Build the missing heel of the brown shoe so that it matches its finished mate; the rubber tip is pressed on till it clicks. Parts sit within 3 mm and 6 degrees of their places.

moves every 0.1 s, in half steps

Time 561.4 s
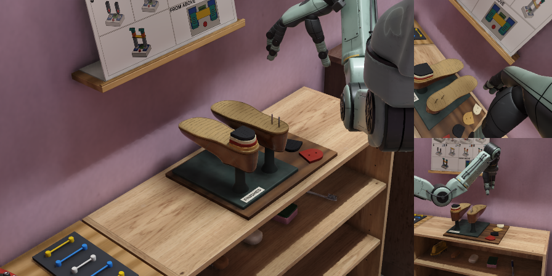C532 R546682635501600500409501541115t519487648i527625649m505626650r484626645e573676559

hold
R500506500
R500520500e500520500
R500534500e500536500
R500542500e500542500
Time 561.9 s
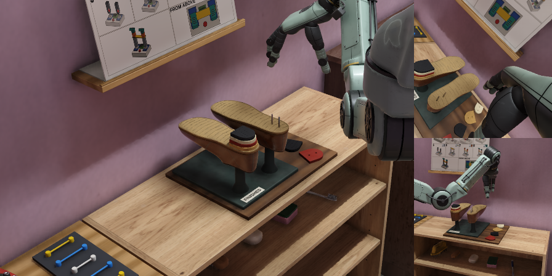C532 R547687635501600500409500541115t519487648i527625649m505626650r484626645e573681559

R500536500e500538500
R500524498e500528502
hold
R500500500
hold
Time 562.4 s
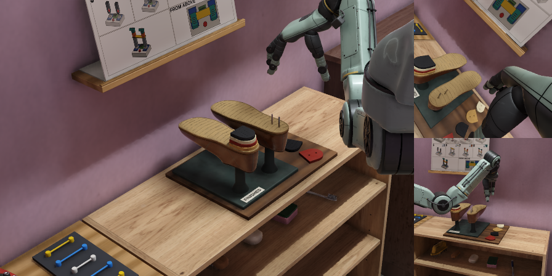C532 R547692635501600500409500541115t519487648i527625649m505626650r484626645e573686559

hold
hold
hold
Ri498500500m500485500r500494501
Ri495500500m500453488r500468498
Ri493500499m502433460r501430472
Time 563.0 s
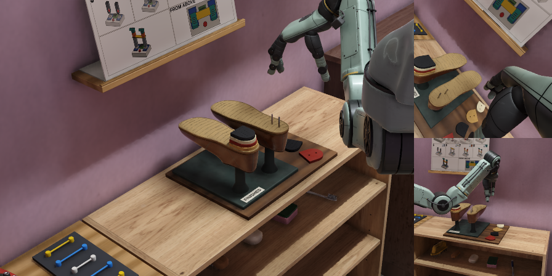C532 R547692635501600500409500541103t519487648i524625649m505594645r483606646e573686559

Rm503445443r503431442
Rm503473453r505460441
Rr503489464
Rm500499493
Rr500499494
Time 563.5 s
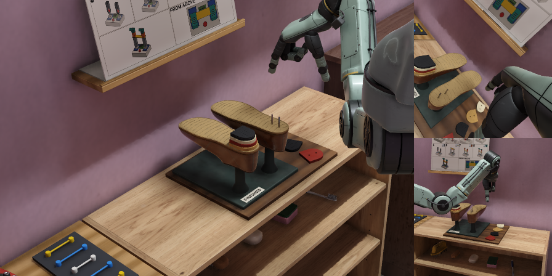C532 R547692635501600500409500541083t519487647i520625648m508552590r487548584e573686559

hold
hold
hold
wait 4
R491516523496508502500t500502501i499492502
R484532548491518505500t500505501i499488502
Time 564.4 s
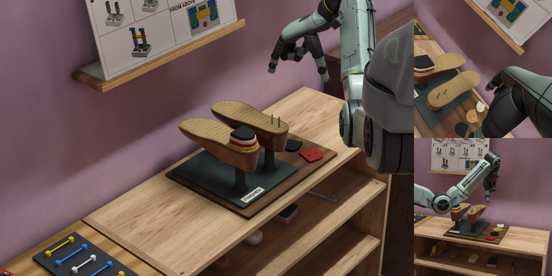C532 R546694637500600499410500543082t519487648i520624649m508552590r486548580e573686560

R486542553487526507500t500509501i500486501
R489548545485530508500t500511501i500488500
R493550539487534510500t500510501i500489500
R498552536488534513500t500507499i500490496
R500558532488534515500t500505498i500494499
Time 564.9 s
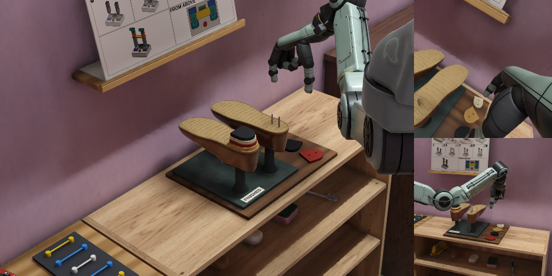C532 R543706649489598486425501566057t520501650i519602649m508552590r486548580e572682561

R502560531488534515500t500507499i500495494
R505560529490534515500t500508500i500497495
R505558529490534515500t500508497
R505560527490534515500t500505498
R503562525492534515500t500504494
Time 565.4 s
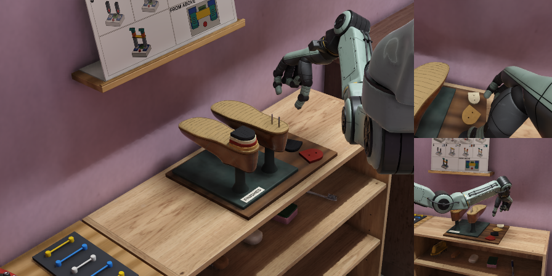C532 R543722657470593481449501586044t520512647i520597643m508552590r486548580e574685560

R499564522494534517500t500503500i500498500
R496562520496534518500t500508502i501492499m500500497r500501498
R490566513496536518500t500499500i500501500m500501500r500501500
R485566506496534518500t498500495i500503500m500500501r500500501
R482566502499522512500t498497495
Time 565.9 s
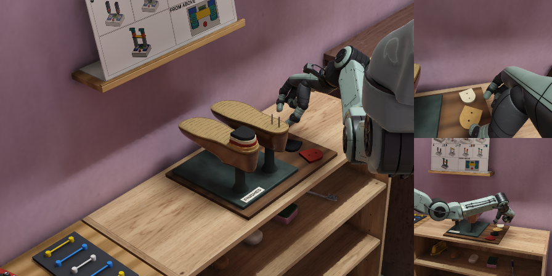C532 R540739662450585488478501598040t520515645i520596642m508553589r486549579e574695554

R480558500501512506500t500500496
R488536499
R496512498500502500500
hold
hold
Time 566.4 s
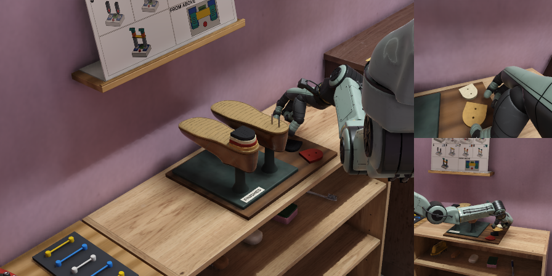C532 R537747662447584490483501599040t520515641i520597642m508552590r486548580e573698552

R486512498
R474524497
R476526495
R484522496
R494516497
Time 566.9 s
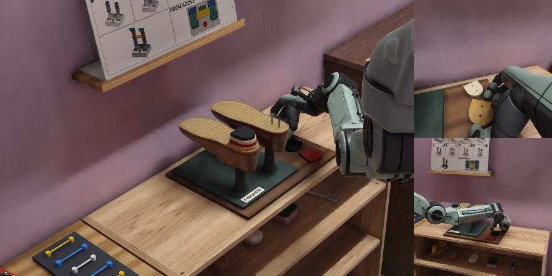C532 R533753661447584490483501599040t520515641i520597642m508552590r486548580e571699551

R498510500
R500506500
hold
hold
R496510500t500504494i500497494
R494518499t501505492i501495492
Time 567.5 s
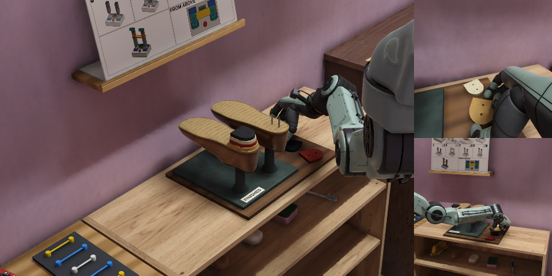C532 R532754661447584491483500599040t521516640i520597641m508552590r486548580e570699552

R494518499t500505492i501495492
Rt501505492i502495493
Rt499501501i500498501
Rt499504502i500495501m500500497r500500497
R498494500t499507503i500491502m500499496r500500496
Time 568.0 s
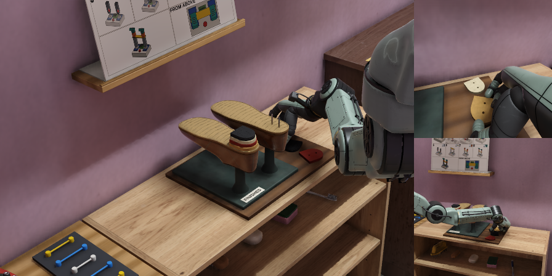C532 R532756661447584491483500599033t521520633i521592634m508552589r486548580e570698552

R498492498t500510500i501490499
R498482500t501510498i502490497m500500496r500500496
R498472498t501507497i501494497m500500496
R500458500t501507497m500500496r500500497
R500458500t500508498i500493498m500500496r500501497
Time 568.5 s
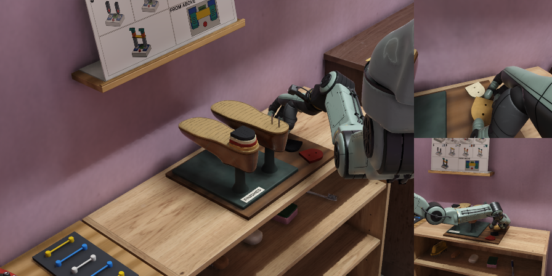C532 R532750661447584491483500599029t522523633i521590634m508552583r487548574e570700551

R500472500t500508498i501492498m500500496r500501497
hold
R500500500i501492497m500501497r500501497
hold
R500492500
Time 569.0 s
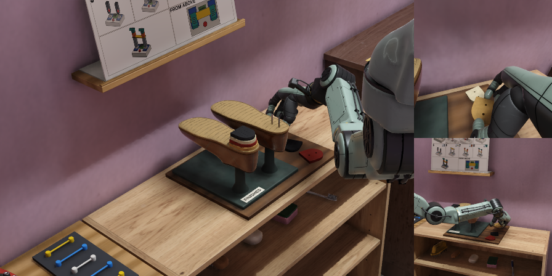C532 R532746661447584490483501599029t521523633i521590634m508553578r486550570e570700551

R501464494500498500500m500501498r500501498
R500432484500494500500
R502414468500484500500
R501410454500472500500
R499414439498466498500
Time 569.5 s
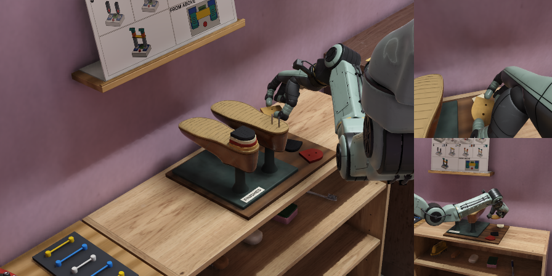C532 R532731656448584487475500597030t521523633i521590634m508554576r486551567e571700550

R496422429498462498500
R495430421498462500500
R496434417498462500500
R496440415498462500500t501509497r500501500
R494446413496464500500
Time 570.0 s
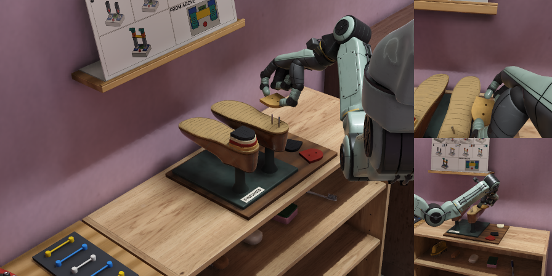C532 R531710632458586470442500582030t521523633i521590634m508554576r486551567e573701550

R494462419496470500500
R494478429498480500500
R496502449498488500500
R497520471
R497518490
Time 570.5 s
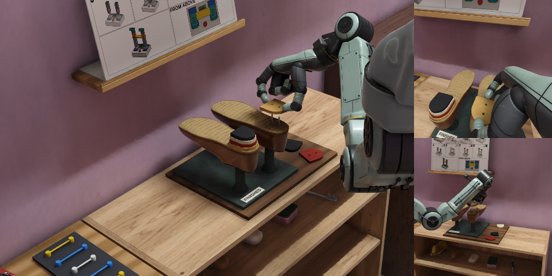C532 R530706616464586464431501572030t522523633i521590634m508554576r486552567e572706546

hold
hold
hold
R502506498
R502514498
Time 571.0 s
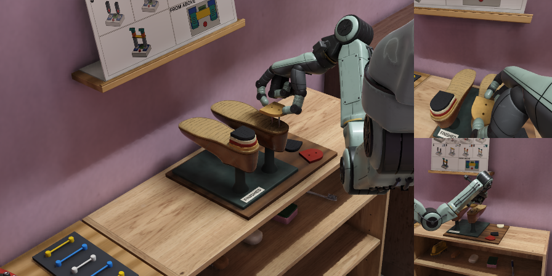C532 R530707616464586463430501572030t522523633i521590634m508554576r486552567e572706545

R500514498
R500510500
R500510500
R500510500
R500510500
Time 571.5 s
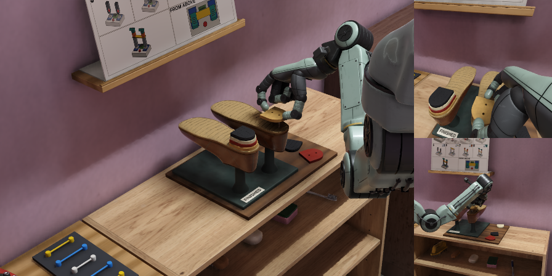C532 R530711615464586463430501571030t522523633i521590634m508554576r486552567e572708544

R500510500
hold
hold
hold
R500510498
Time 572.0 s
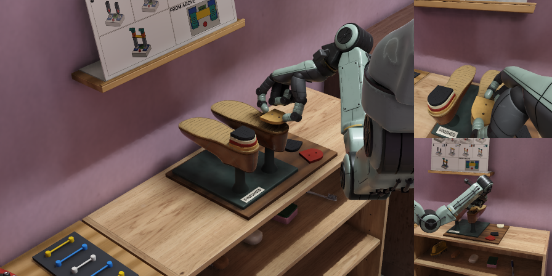C532 R530712616464586463430501572030t522523633i521590634m508554576r486552567e572708544

R500520498
R500522500
R500516500
R500510500
R500506500
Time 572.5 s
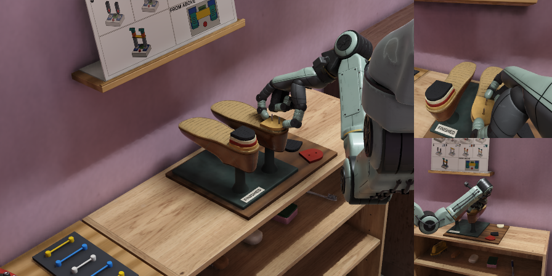C532 R530717615464586463430502571030t522523633i521590634m508554576r486552567e572710542

R500504500
hold
hold
R500500500t500504499i500496499
R502496502t500501500i500500501
R504488502t500499501i500501501
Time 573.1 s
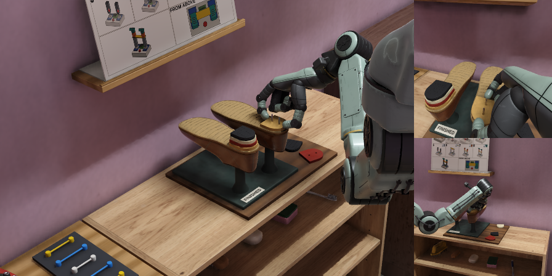C532 R530717616464586463430501571030t522523633i521590634m508554576r486552567e572710542

R507482505t499499502i500501502
R513478510500502500500t499498503i499501503
R520480517500504500500t498496505i498504506m500499506r500498505
R537496527500510502500t498496504i499504505m500499507r500497508
R554516537498518504500t498497503m500501508r500497509
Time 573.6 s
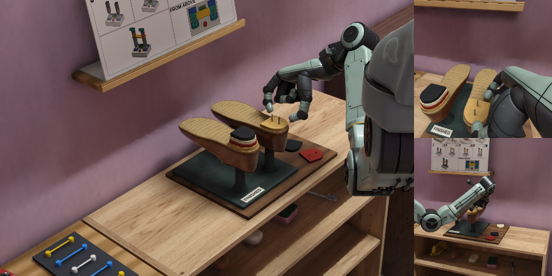C532 R534713619463585464432501573035t521519637i520594639m508553579r486551570e575707545

R565534542498524504500m500500507r500499507
R569544543498526504500t500499501i500501500m500500506
R567552542500528504500m500499505r500500503
R566558540500530504500t500499500
R562564538500528504500t500499500
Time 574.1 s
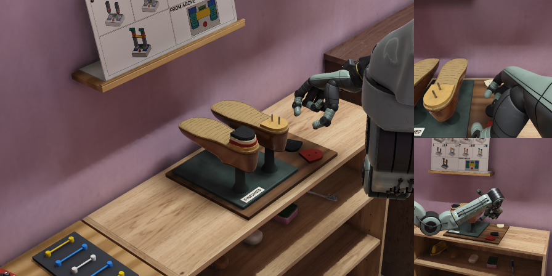C532 R554725632450582473453501588038t520517640i520596641m508553589r486549579e584708543

R556570535500526504500
R543576527500520502500
R528578519502512500500
R511568509
R496552502
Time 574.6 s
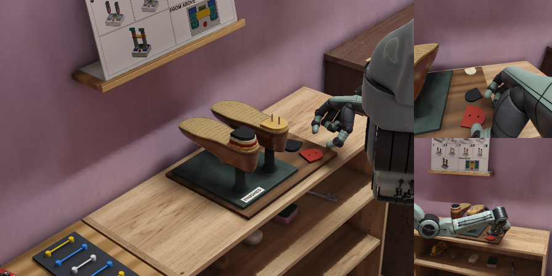C532 R564743639445581480466501594039t520516640i520596641m508553589r486549580e587709540

R492528499
R496510500
hold
R500500500500500500500
hold
R496500498
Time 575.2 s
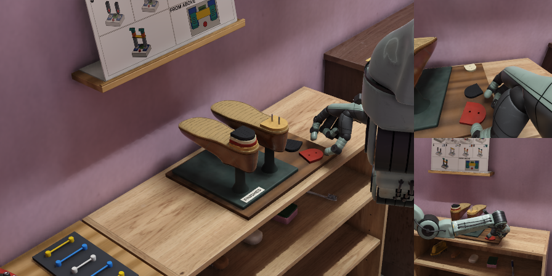C532 R563749639445581480466500594039t520516640i520596641m508553589r486549580e587710540

R483508494
R471516490
R473520491
R483518494
R492514497
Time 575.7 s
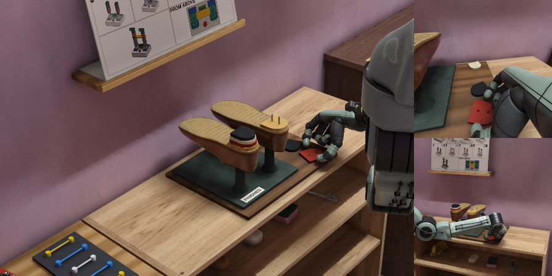C532 R557753637445581480466500594039t520516640i520596641m508553589r486549580e584713537

R496510500
R498506500
hold
hold
R498510498t500502497i500498497
R495518495t501505492i501495492
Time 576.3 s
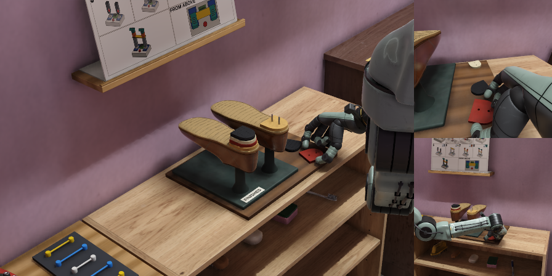C532 R557754637445581480466500594039t521517639i520596640m508553589r486549580e584713537

Rt501505492
R496512498t501505492i502495493
Rt501504496i501495497
R500500500t500500501i500499500
R500496500t499502503i500497501m500500499r500500499
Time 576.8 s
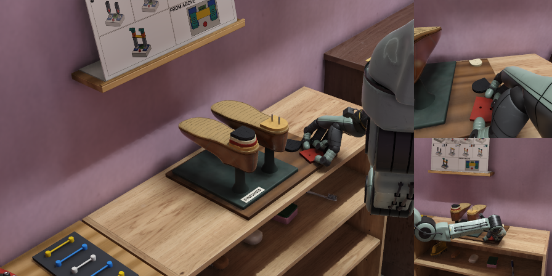C532 R556756636445581480466500594030t522523630i522590632m508553589r486549580e583714536

R500488500i500497500m500500497r500500497
R498478500t499503500i500496499m500500496r500500496
R498470500m500500496
R500462500t500504498m500500496r500501497
R500460500m500500497r500501497
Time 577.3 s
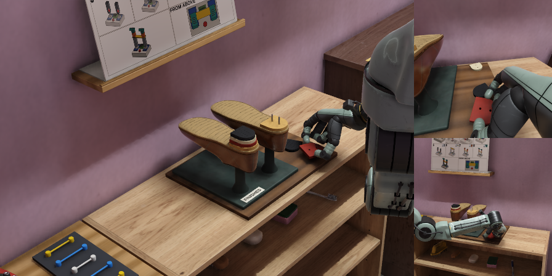C532 R556750636445581480467500594029t521523632i522589632m508553584r486549575e583714537

R500474500t501505498i501496498m500500497r500501497
Ri501495498m500500497r500501497
Rt501506498m500500497
Rt501507498i501494498m500501497r500501498
R500494498500502500500t501509495i501492497r500501498
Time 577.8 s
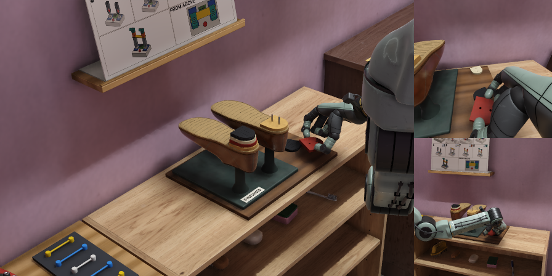C532 R556747637445581480466500594029t522523631i522588631m508553580r486550571e583713537

R498468498498510500500t501510495m500501498r500501498
R497444496498520498500m500500498r500500498
R493434493498530498500
R487438488498534498500
R482442486498536498500i501490497m500500499r500501499
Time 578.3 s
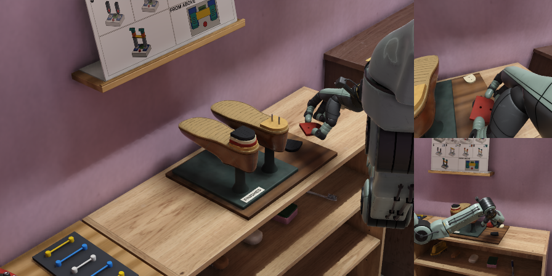C532 R555733636443582491488502599029t523524629i522589631m508554577r486551569e580718531

R480444483496536498500
R476446481496536500500
R472448479496536500500
R469450476496536498500
R469452476496536498500
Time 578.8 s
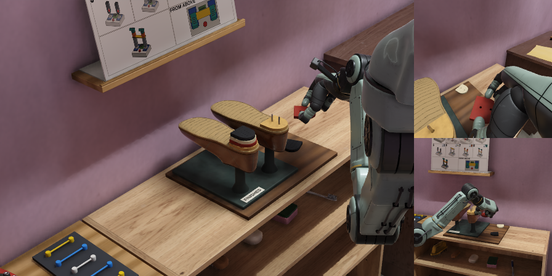C532 R549720631444583508520504598029t523524630i522589631m508554576r486552568e572723526

R467454476494536499500
R465456476494536499500
R463456475496536498500
R461458473496536498500
R457462471494536499500
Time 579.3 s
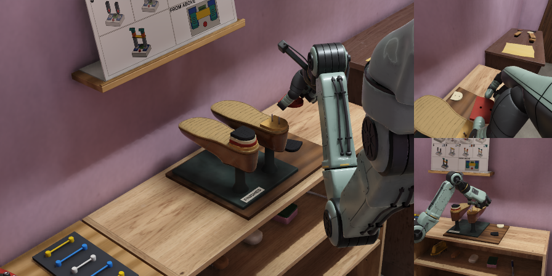C532 R539706624451583526556507582029t523524629i522589631m508554576r486552568e561723526

R457468471494534499500
R461486475494528499500
R466508478496522500500
R478530485496514500500t499509497r500500499
R489542493498506500500
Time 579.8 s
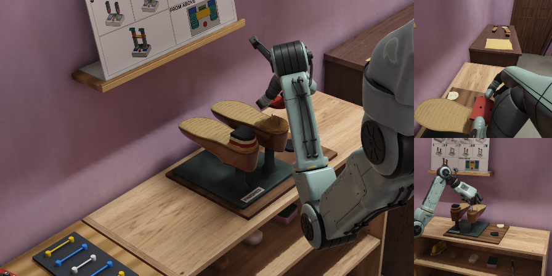C532 R531705618458584534575510566029t523524629i522589631m508554576r486552568e550723524

R496530498
hold
hold
R498506500505500493500
R496510498509500489500
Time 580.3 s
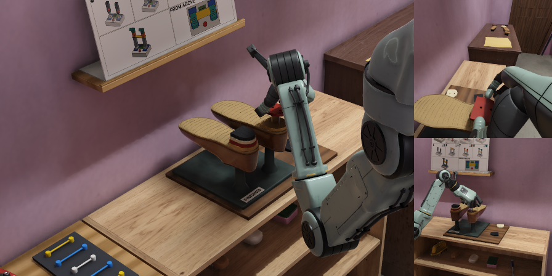C532 R530709618459584535575509565029t522524629i522589631m508554576r486552567e550725520

R496510498509500493500
R498508500
R500510500
R500510500
R500510500
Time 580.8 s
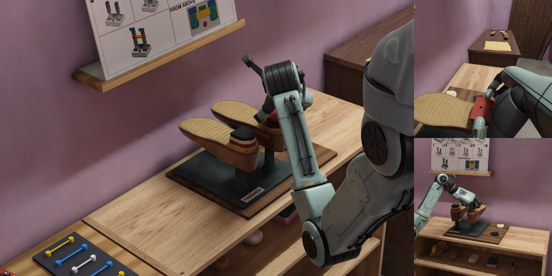C532 R530712618463585539576503565029t522524629i522589631m508554576r486552567e551727517

R500508500
hold
R500502500
hold
hold
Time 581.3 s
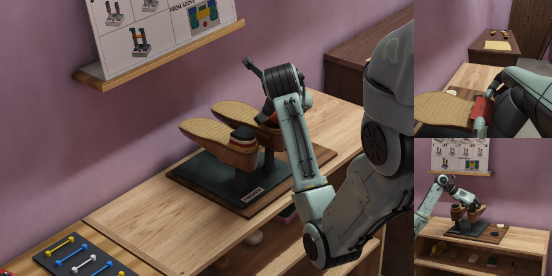C532 R530713618463584539576503565029t522524629i522589631m508554576r486552567e551728516

R500508498
R500516500
R500516500
R500510500
hold
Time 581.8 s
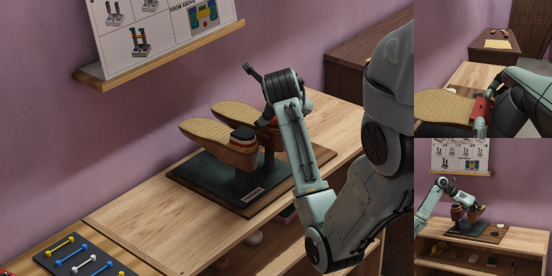C532 R530716618463584539576503565029t522524629i522589631m508554576r486552567e552729514

hold
R500498498t499506498i501492498
R502496496t500502499i501497499
R504490497t500499500i500500501
R504482497i500501502
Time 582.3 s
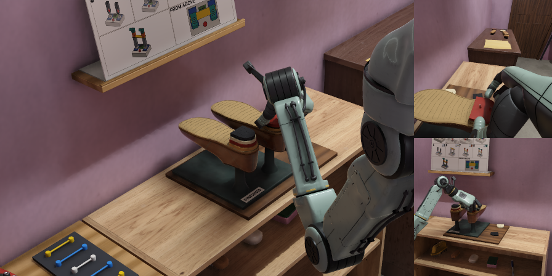C532 R530715618463585539575503566029t522524629i522589631m508554576r486552567e552729514

R506470503t500498500i499501503
R508464515t499496504i499503505m500499503r500499503
R509474545500494500500t497496506i499504506m500500507r500498506
R507488575500486500500i499503503m500498509r500499506
R505508593500478500500m500499508r500499507
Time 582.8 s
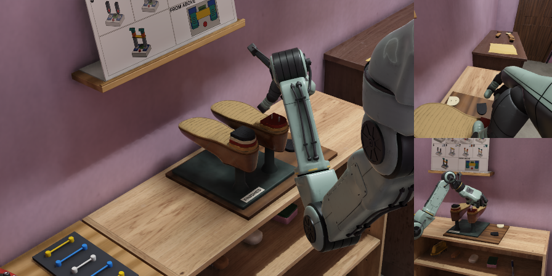C532 R532709629460585536571503571035t520519635i520594638m508552584r486550573e552723524

R502522601500474500500t500499501m500500506r500499506
R500534603500472502500m500501504r500498505
R498542598502470502500r500499503
R497550590502472502500r500499502
R496554582502474502500
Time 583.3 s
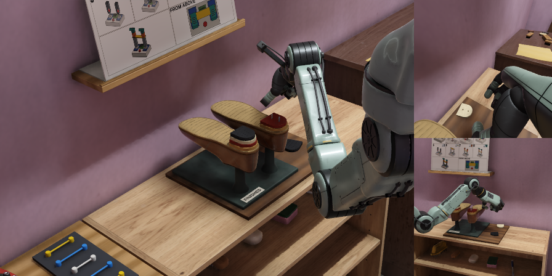C532 R531719653452585523551505586036t520518636i520594638m508553589r486548579e558714537

R496556570504476502500
R493558560504478502500
R492560551502480500500
R487558543502482500500
R486558533502484500500
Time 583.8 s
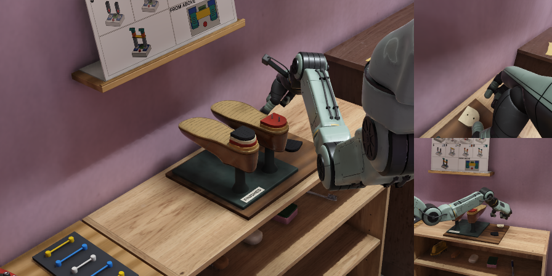C532 R528736670447584511529505596036t520518636i520594638m508553589r487548580e561704547

R485558528502486500500
R483558520502492502500
R482554512502496500500
R487536505
hold
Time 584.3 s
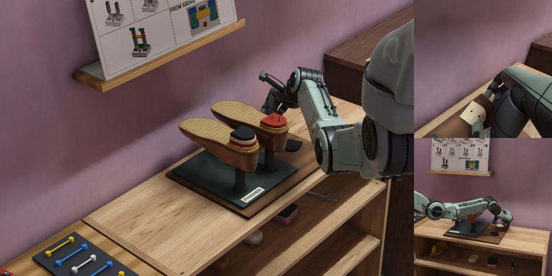C532 R524748674446584508523505597036t520518636i520594638m508553589r487548580e560697552

hold
hold
R484512502500502500500
R469526504
R471528503
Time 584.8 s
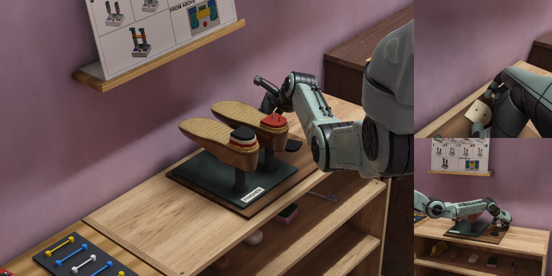C532 R521751674447584509524505597036t520518636i520594638m508553589r487548580e558696553

R482522502
R492516501500502502500
R498510500
hold
hold
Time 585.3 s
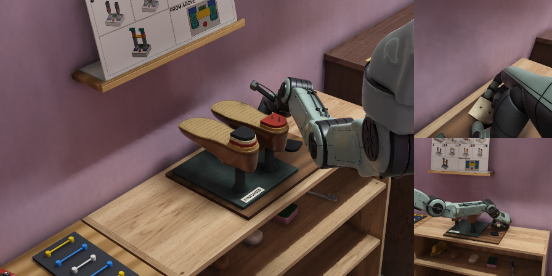C532 R519755675446584509525505597036t520518636i520594637m508553589r487548580e557694554

R498512502t501502497i500499497
R498520502t502506493i501495493
R496520500i501496494
Rt501504496i501495497
Rt501503499i501496500
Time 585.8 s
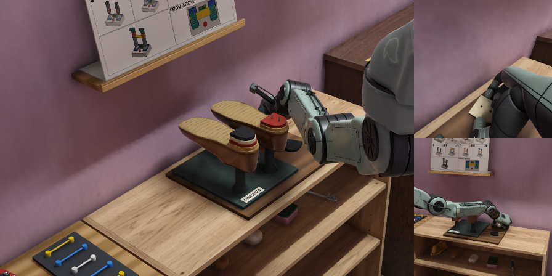C532 R518757675446584510525504597028t522524629i522589630m508553589r486548580e557692555

Rt499500502i500497499
R500500496t499501503i500497499m500500497r500501497
R500494496t499503500i500496499m500500496r500500497
R500482498500500500500r500500496
R500472498m500500497r500501497
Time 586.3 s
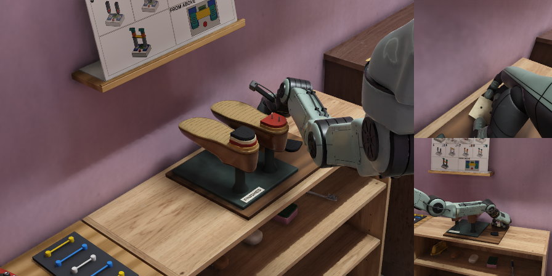C532 R518755675446584509525505597027t521524631i522587630m508553586r486548577e557694554

R500462498t501504498
R498458500t502506497i501495499m500500497r500501498
R498474500t502507497i501494499m500500497r500500498
Ri501493498m500500497r500500497
R500500500t501507497i501492498m500500497r500501497
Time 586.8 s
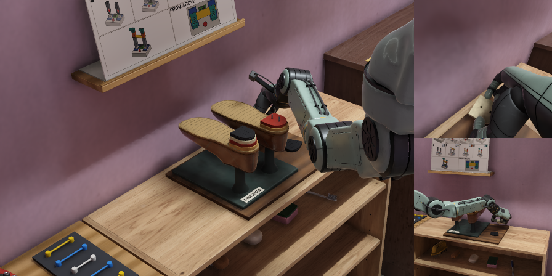C532 R518748675446584510525505597027t522524630i522587630m508553581r486550572e557696553

Rt501508498
hold
Rt500509497i501490497m500501498r500501498
R502480498
R507448495t501510497m500501497r500501498
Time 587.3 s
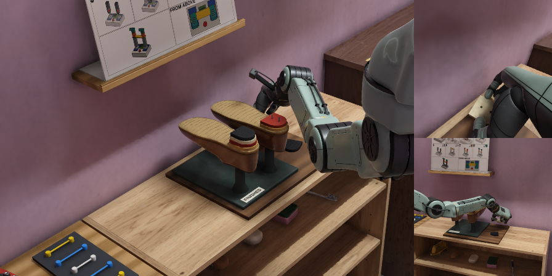C532 R518746675446584510525505597027t522524630i522587630m508554578r486551569e557696553

R514426486
R519424474
R520432464
R522440452
R521446440
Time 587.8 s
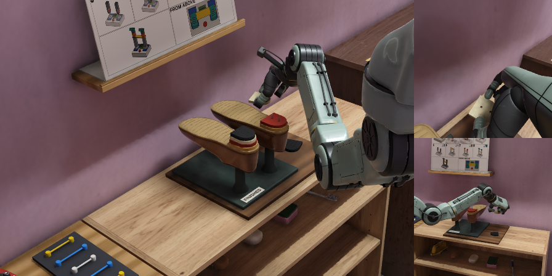C532 R524727667446584510525504597027t522524630i522587630m508554576r486552568e560704547

R518450432498502500500
R515454427496510500500
R511456421494516499500
R510456413492522499500
R509456408490526499500
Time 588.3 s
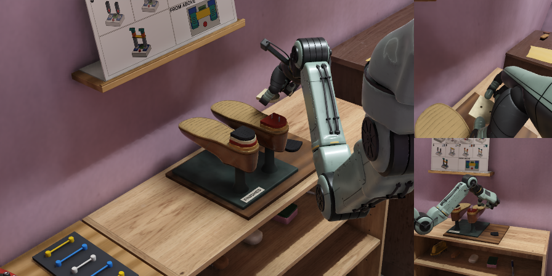C532 R528714646448584515538506592027t522524630i522587630m508554576r486552568e559715536

R505458404490528499500
R501464403492524499500
R503476410492516499500
R501490422
R500508448496502500500
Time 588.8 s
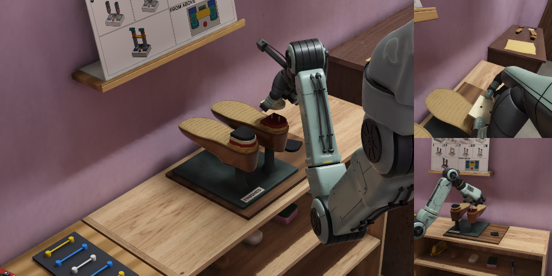C532 R530707620452585521555510583027t522524630i522587630m508554576r486552568e556722527

R499518472
R499514490
hold
R500500500
hold
R500500500
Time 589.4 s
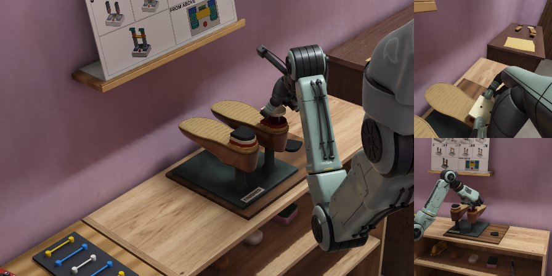C532 R530709618452585520555511583027t522524630i522587630m508554576r486552568e556724524

R500506500
R500510500
R500510500
R500510498
R500512498
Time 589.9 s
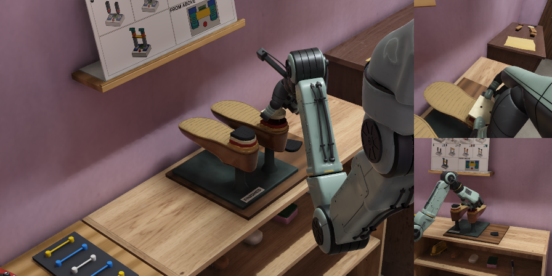C532 R530711618452586520555511583027t522524630i522587630m508554576r486552568e556725522

R500512500
R500514500
R500516500
hold
R500502498
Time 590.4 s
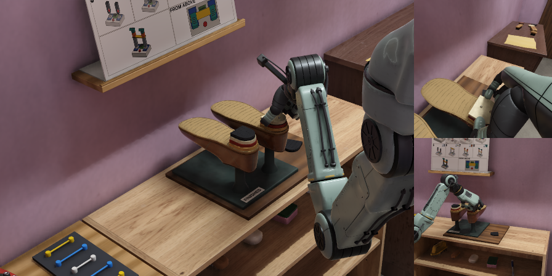C532 R530715618452586520555511583027t522524630i522587630m508554576r486552568e557726520

hold
hold
R500496498t501507498i501493498r500500499
R502494498t500502500i500498500r500500499
R506488497t500499500i500501500r500500501
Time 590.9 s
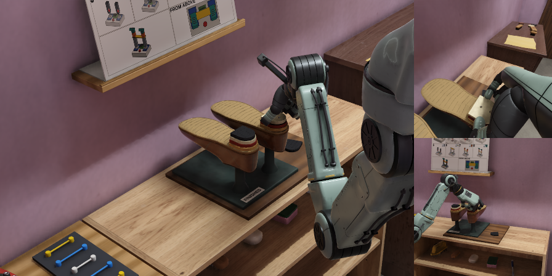C532 R530714618452586520555511583027t522524630i522587631m508554576r486552568e557726520

R510480497r500500501
R519472506t500498500i500502500
R530470520t499496502i499504502m500499505r500498504
R548482540t498494506i498506507m500500507r500499506
R562498558500498500500t496496506m500500507r500499506
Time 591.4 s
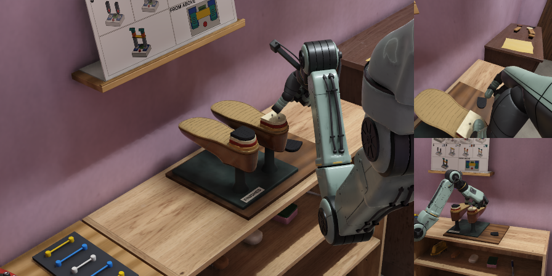C532 R539708624452586520554511583035t521519633i521593635m508553582r486550573e559722527

R563522564502492498500m500500507r500499506
R559542565506488499500m500499506r500498505
R549560562510482501500m500499505
R538572555512478501500t501500500r500499502
R525584547510482501500t502500500
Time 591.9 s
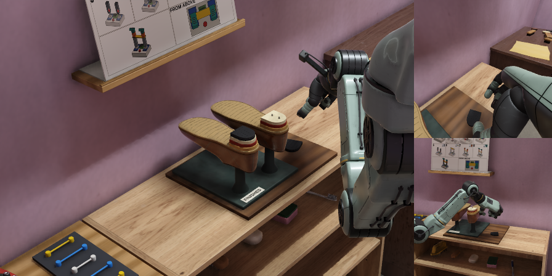C532 R552722640449585516540507591036t519519636i520594638m508552589r486548579e570721529

R513592540506490501500
R502596531
R493592523
R488578517
R485558510
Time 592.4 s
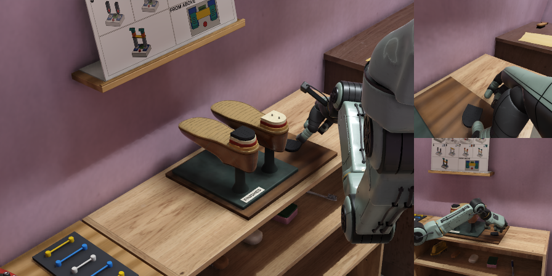C532 R552745648448584516537506593036t520519636i520594638m508552589r486548579e571723526

R489532505
R496510500
hold
hold
R481514506502500500500
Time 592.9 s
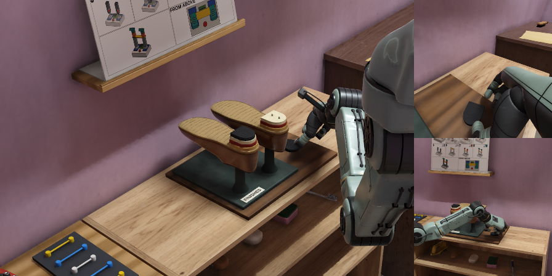C532 R551748648449584516538505593036t520519636i520594638m508552589r486548579e570724525

R465526510
R467528508
R479524506
R492516501
R498510500
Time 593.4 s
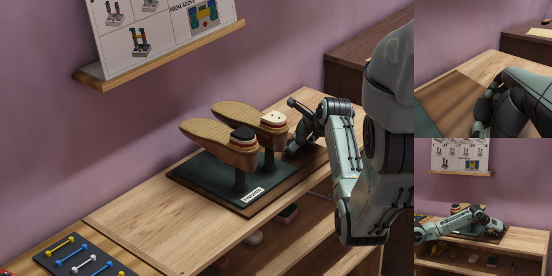C532 R544754650448584517537505593036t520519636i520594638m508552589r486548579e567724525

hold
R500504500500500502500
hold
Ri500501500
R498504498t501501497i501499497
R496510500t502504492i502496493
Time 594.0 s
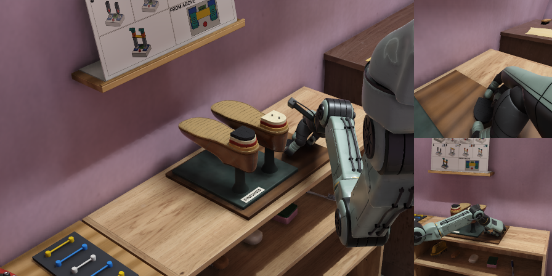C532 R544755650448583517538504593035t520519636i521593637m508552589r486548579e567724525

R496516502t502505493i501495494
R498512502t501504496i500495497
Rt499499502i499500500
Rt499501502i500498500m500500499r500500499
Rt499502502i500497500m500500496r500500496
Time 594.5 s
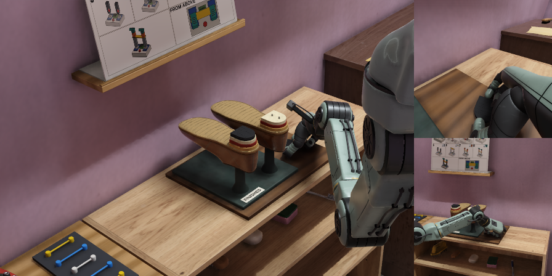C532 R544757650448583517538504593030t522522630i522589631m508552589r486548579e567724525

R498498498
R498492498t500504498i500496499m500500496r500500496
R500480500i501496498m500500496r500500497
R500468500t501504496m500500496r500500497
R500460500m500500496r500501497
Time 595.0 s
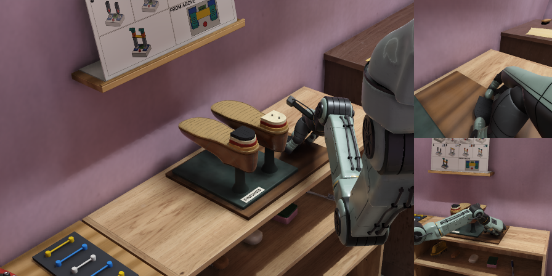C532 R544753650448583517538505593028t521523630i522587630m508553582r486548573e567723526

R500458500i500498500m500500496r500501497
R500474500i500497500
R500492498m500501498r500501498
hold
hold
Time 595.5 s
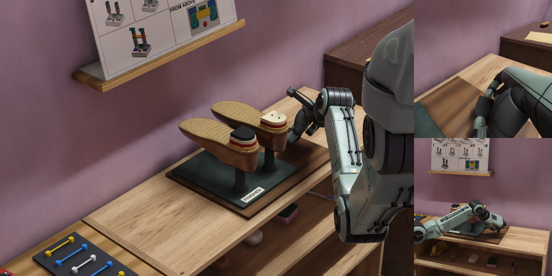C532 R544747650448584517538505593028t522524629i522589631m508553578r486550570e567723527

R498468504500490500500
R497436508500480500500
R495428509500472500500
R491436511498466500500
R484436514498462500500
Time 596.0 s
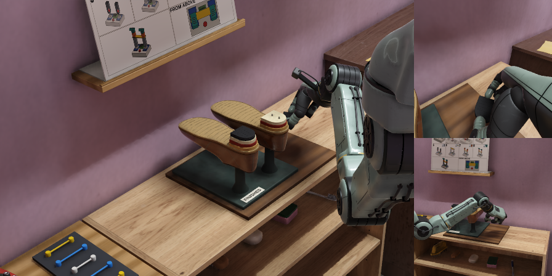C532 R542733651446584506519505598028t522524629i522589631m508554578r486550570e570716536

R482438512500462500500
R479440506500464500500
R474442499498464500500
R472446485498462500500
R471454470500462500500
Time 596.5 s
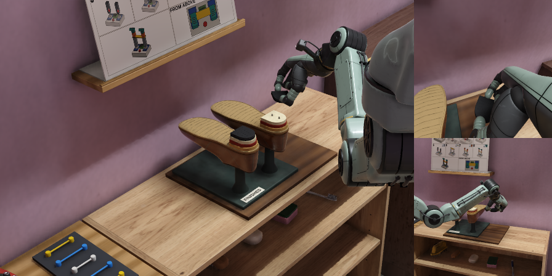C532 R535717650448584486483506598028t522524629i522589631m508554578r486550570e572702549

R477462459500464500500
R482468451500464500500
R484474446498464500500
R487480442498462500500
R489484440498462500500
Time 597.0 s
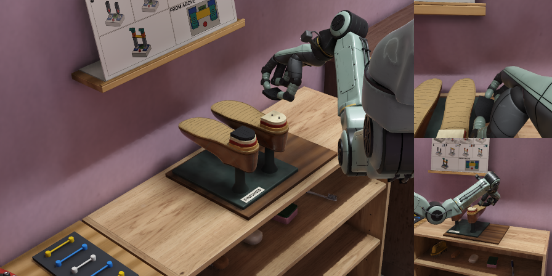C532 R531709636456585470450506587028t522524629i522589631m508554578r486550570e572699552

R491486439498462500500
R492490433498464500500t499502499i501495499r500501499
R494496431498468500500
R499508441498480500500
R501514458498492500500
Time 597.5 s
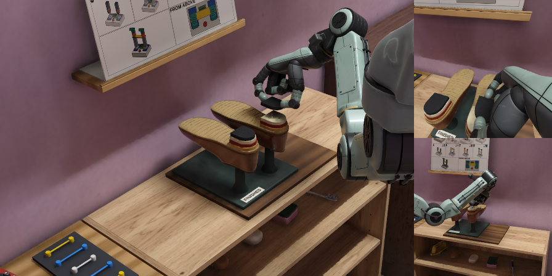C532 R529707620467585459428506569028t522524629i522589631m508554578r486551569e571701549

R501512476
hold
hold
hold
R500506500
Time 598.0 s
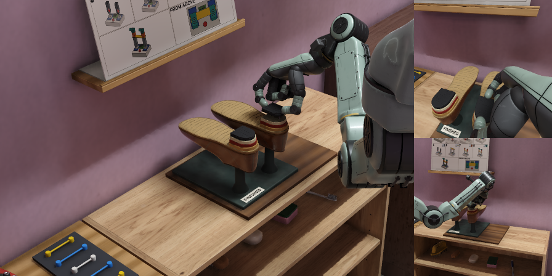C532 R530709616468585458427506568028t521524629i522589631m508554578r486551569e571704548

R500512502
R498514502
R498510500
R500508500
R500506500
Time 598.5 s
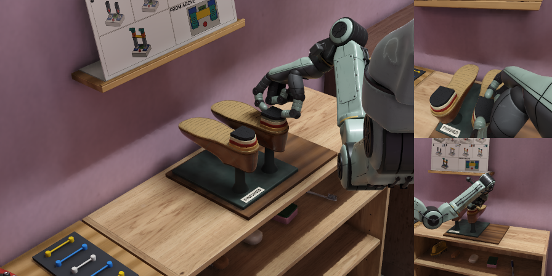C532 R530712616468585457427507568028t522524629i522589631m508554578r486551569e571705547

R500506500
R500506500
hold
R500504500
hold
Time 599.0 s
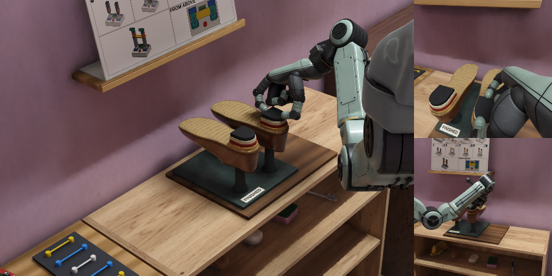C532 R530713616468585458427506568028t522524629i522588630m508554578r486551569e571705547

hold
R498508500499500494500
R498512502499500488500
R498514502499500488500
R498516500499500490500
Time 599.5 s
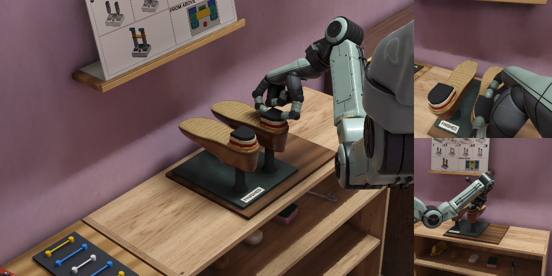C532 R530713616473587457428511568028t523524629i523588630m508554578r486551569e569704547

R498518500
R498520500
hold
hold
R498512500
R498506500
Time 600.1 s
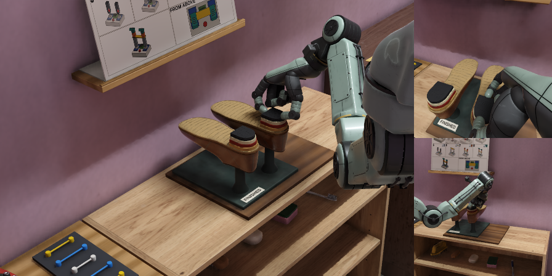C532 R530714616476588458428512568028t523524629i523588630m508554578r486551569e569704548

R498500500
R500494500
R500492500
R500492500
R500492500t501503499
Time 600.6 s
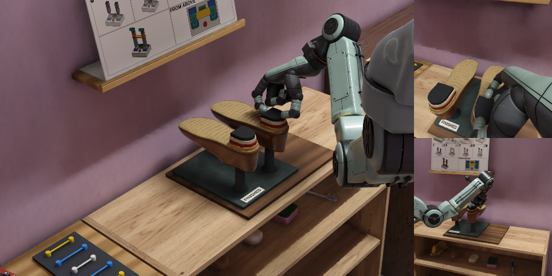C532 R530713616476587457428513568028t522524629i522588630m508554578r486551569e569703548

hold
hold
hold
R500496500t500502499i500497499
R502492502500502500500t500501500i500499500
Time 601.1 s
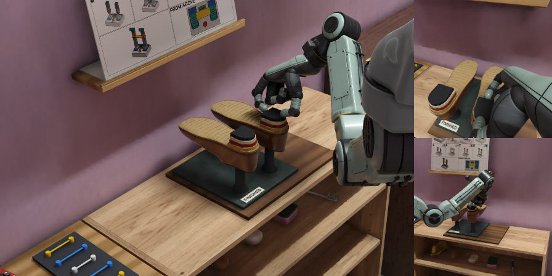C532 R530712616475587457428513568027t522524629i522588631m508554578r486551569e569703548

R503488504500506502500t500499500i500501500
R506484503500508504500
R506476499500512504500t500497500i500503500m500499502r500499502
R509468493499518506500t498494506i498506506m500499506r500498506
R514462486499524508500t496492511i497508511m500499508r500499506
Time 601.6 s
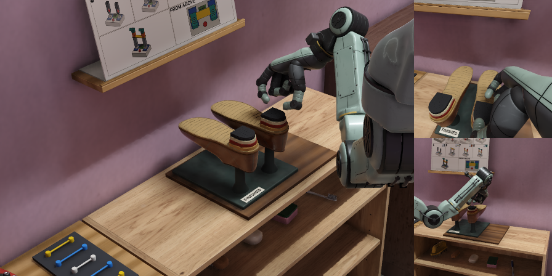C532 R531706616468586460435511575031t522522630i522590632m508553580r486550571e571704548

R523458479499528510500t497493511i498504509m500500507r500499507
R530452469499530512500t496497506i499503506m500500505r500499505
R533452464499532512500t500499502m500500503r500499504
R531458463499532512500m500500502
R528464467499528510500r500500501
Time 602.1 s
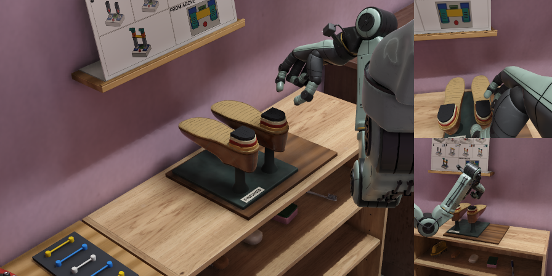C532 R538692608448581474462505592041t519515641i519597643m508552589r486548579e577711540

R517480480499516506500m500500501
hold
hold
hold
hold
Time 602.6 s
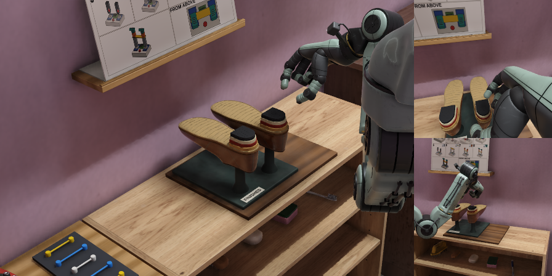C532 R540691606445580476466505594041t519515641i519597643m508552589r486548579e578713539

hold
hold
hold
hold
hold
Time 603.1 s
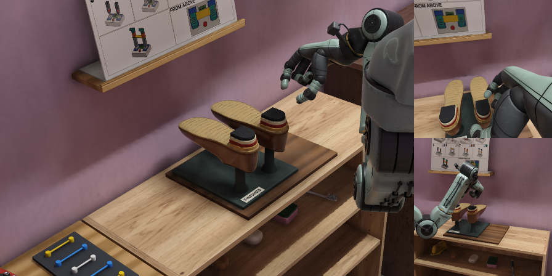C532 R540691606445580476466505594041t519515641i519597643m508552589r486548579e578713539

hold
hold
hold
hold
hold
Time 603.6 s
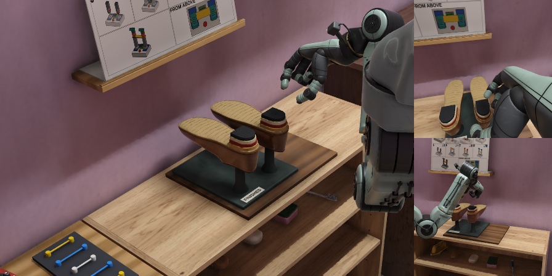C532 R540691606445580476466505594041t519515641i519597643m508552589r486548579e578713539

done
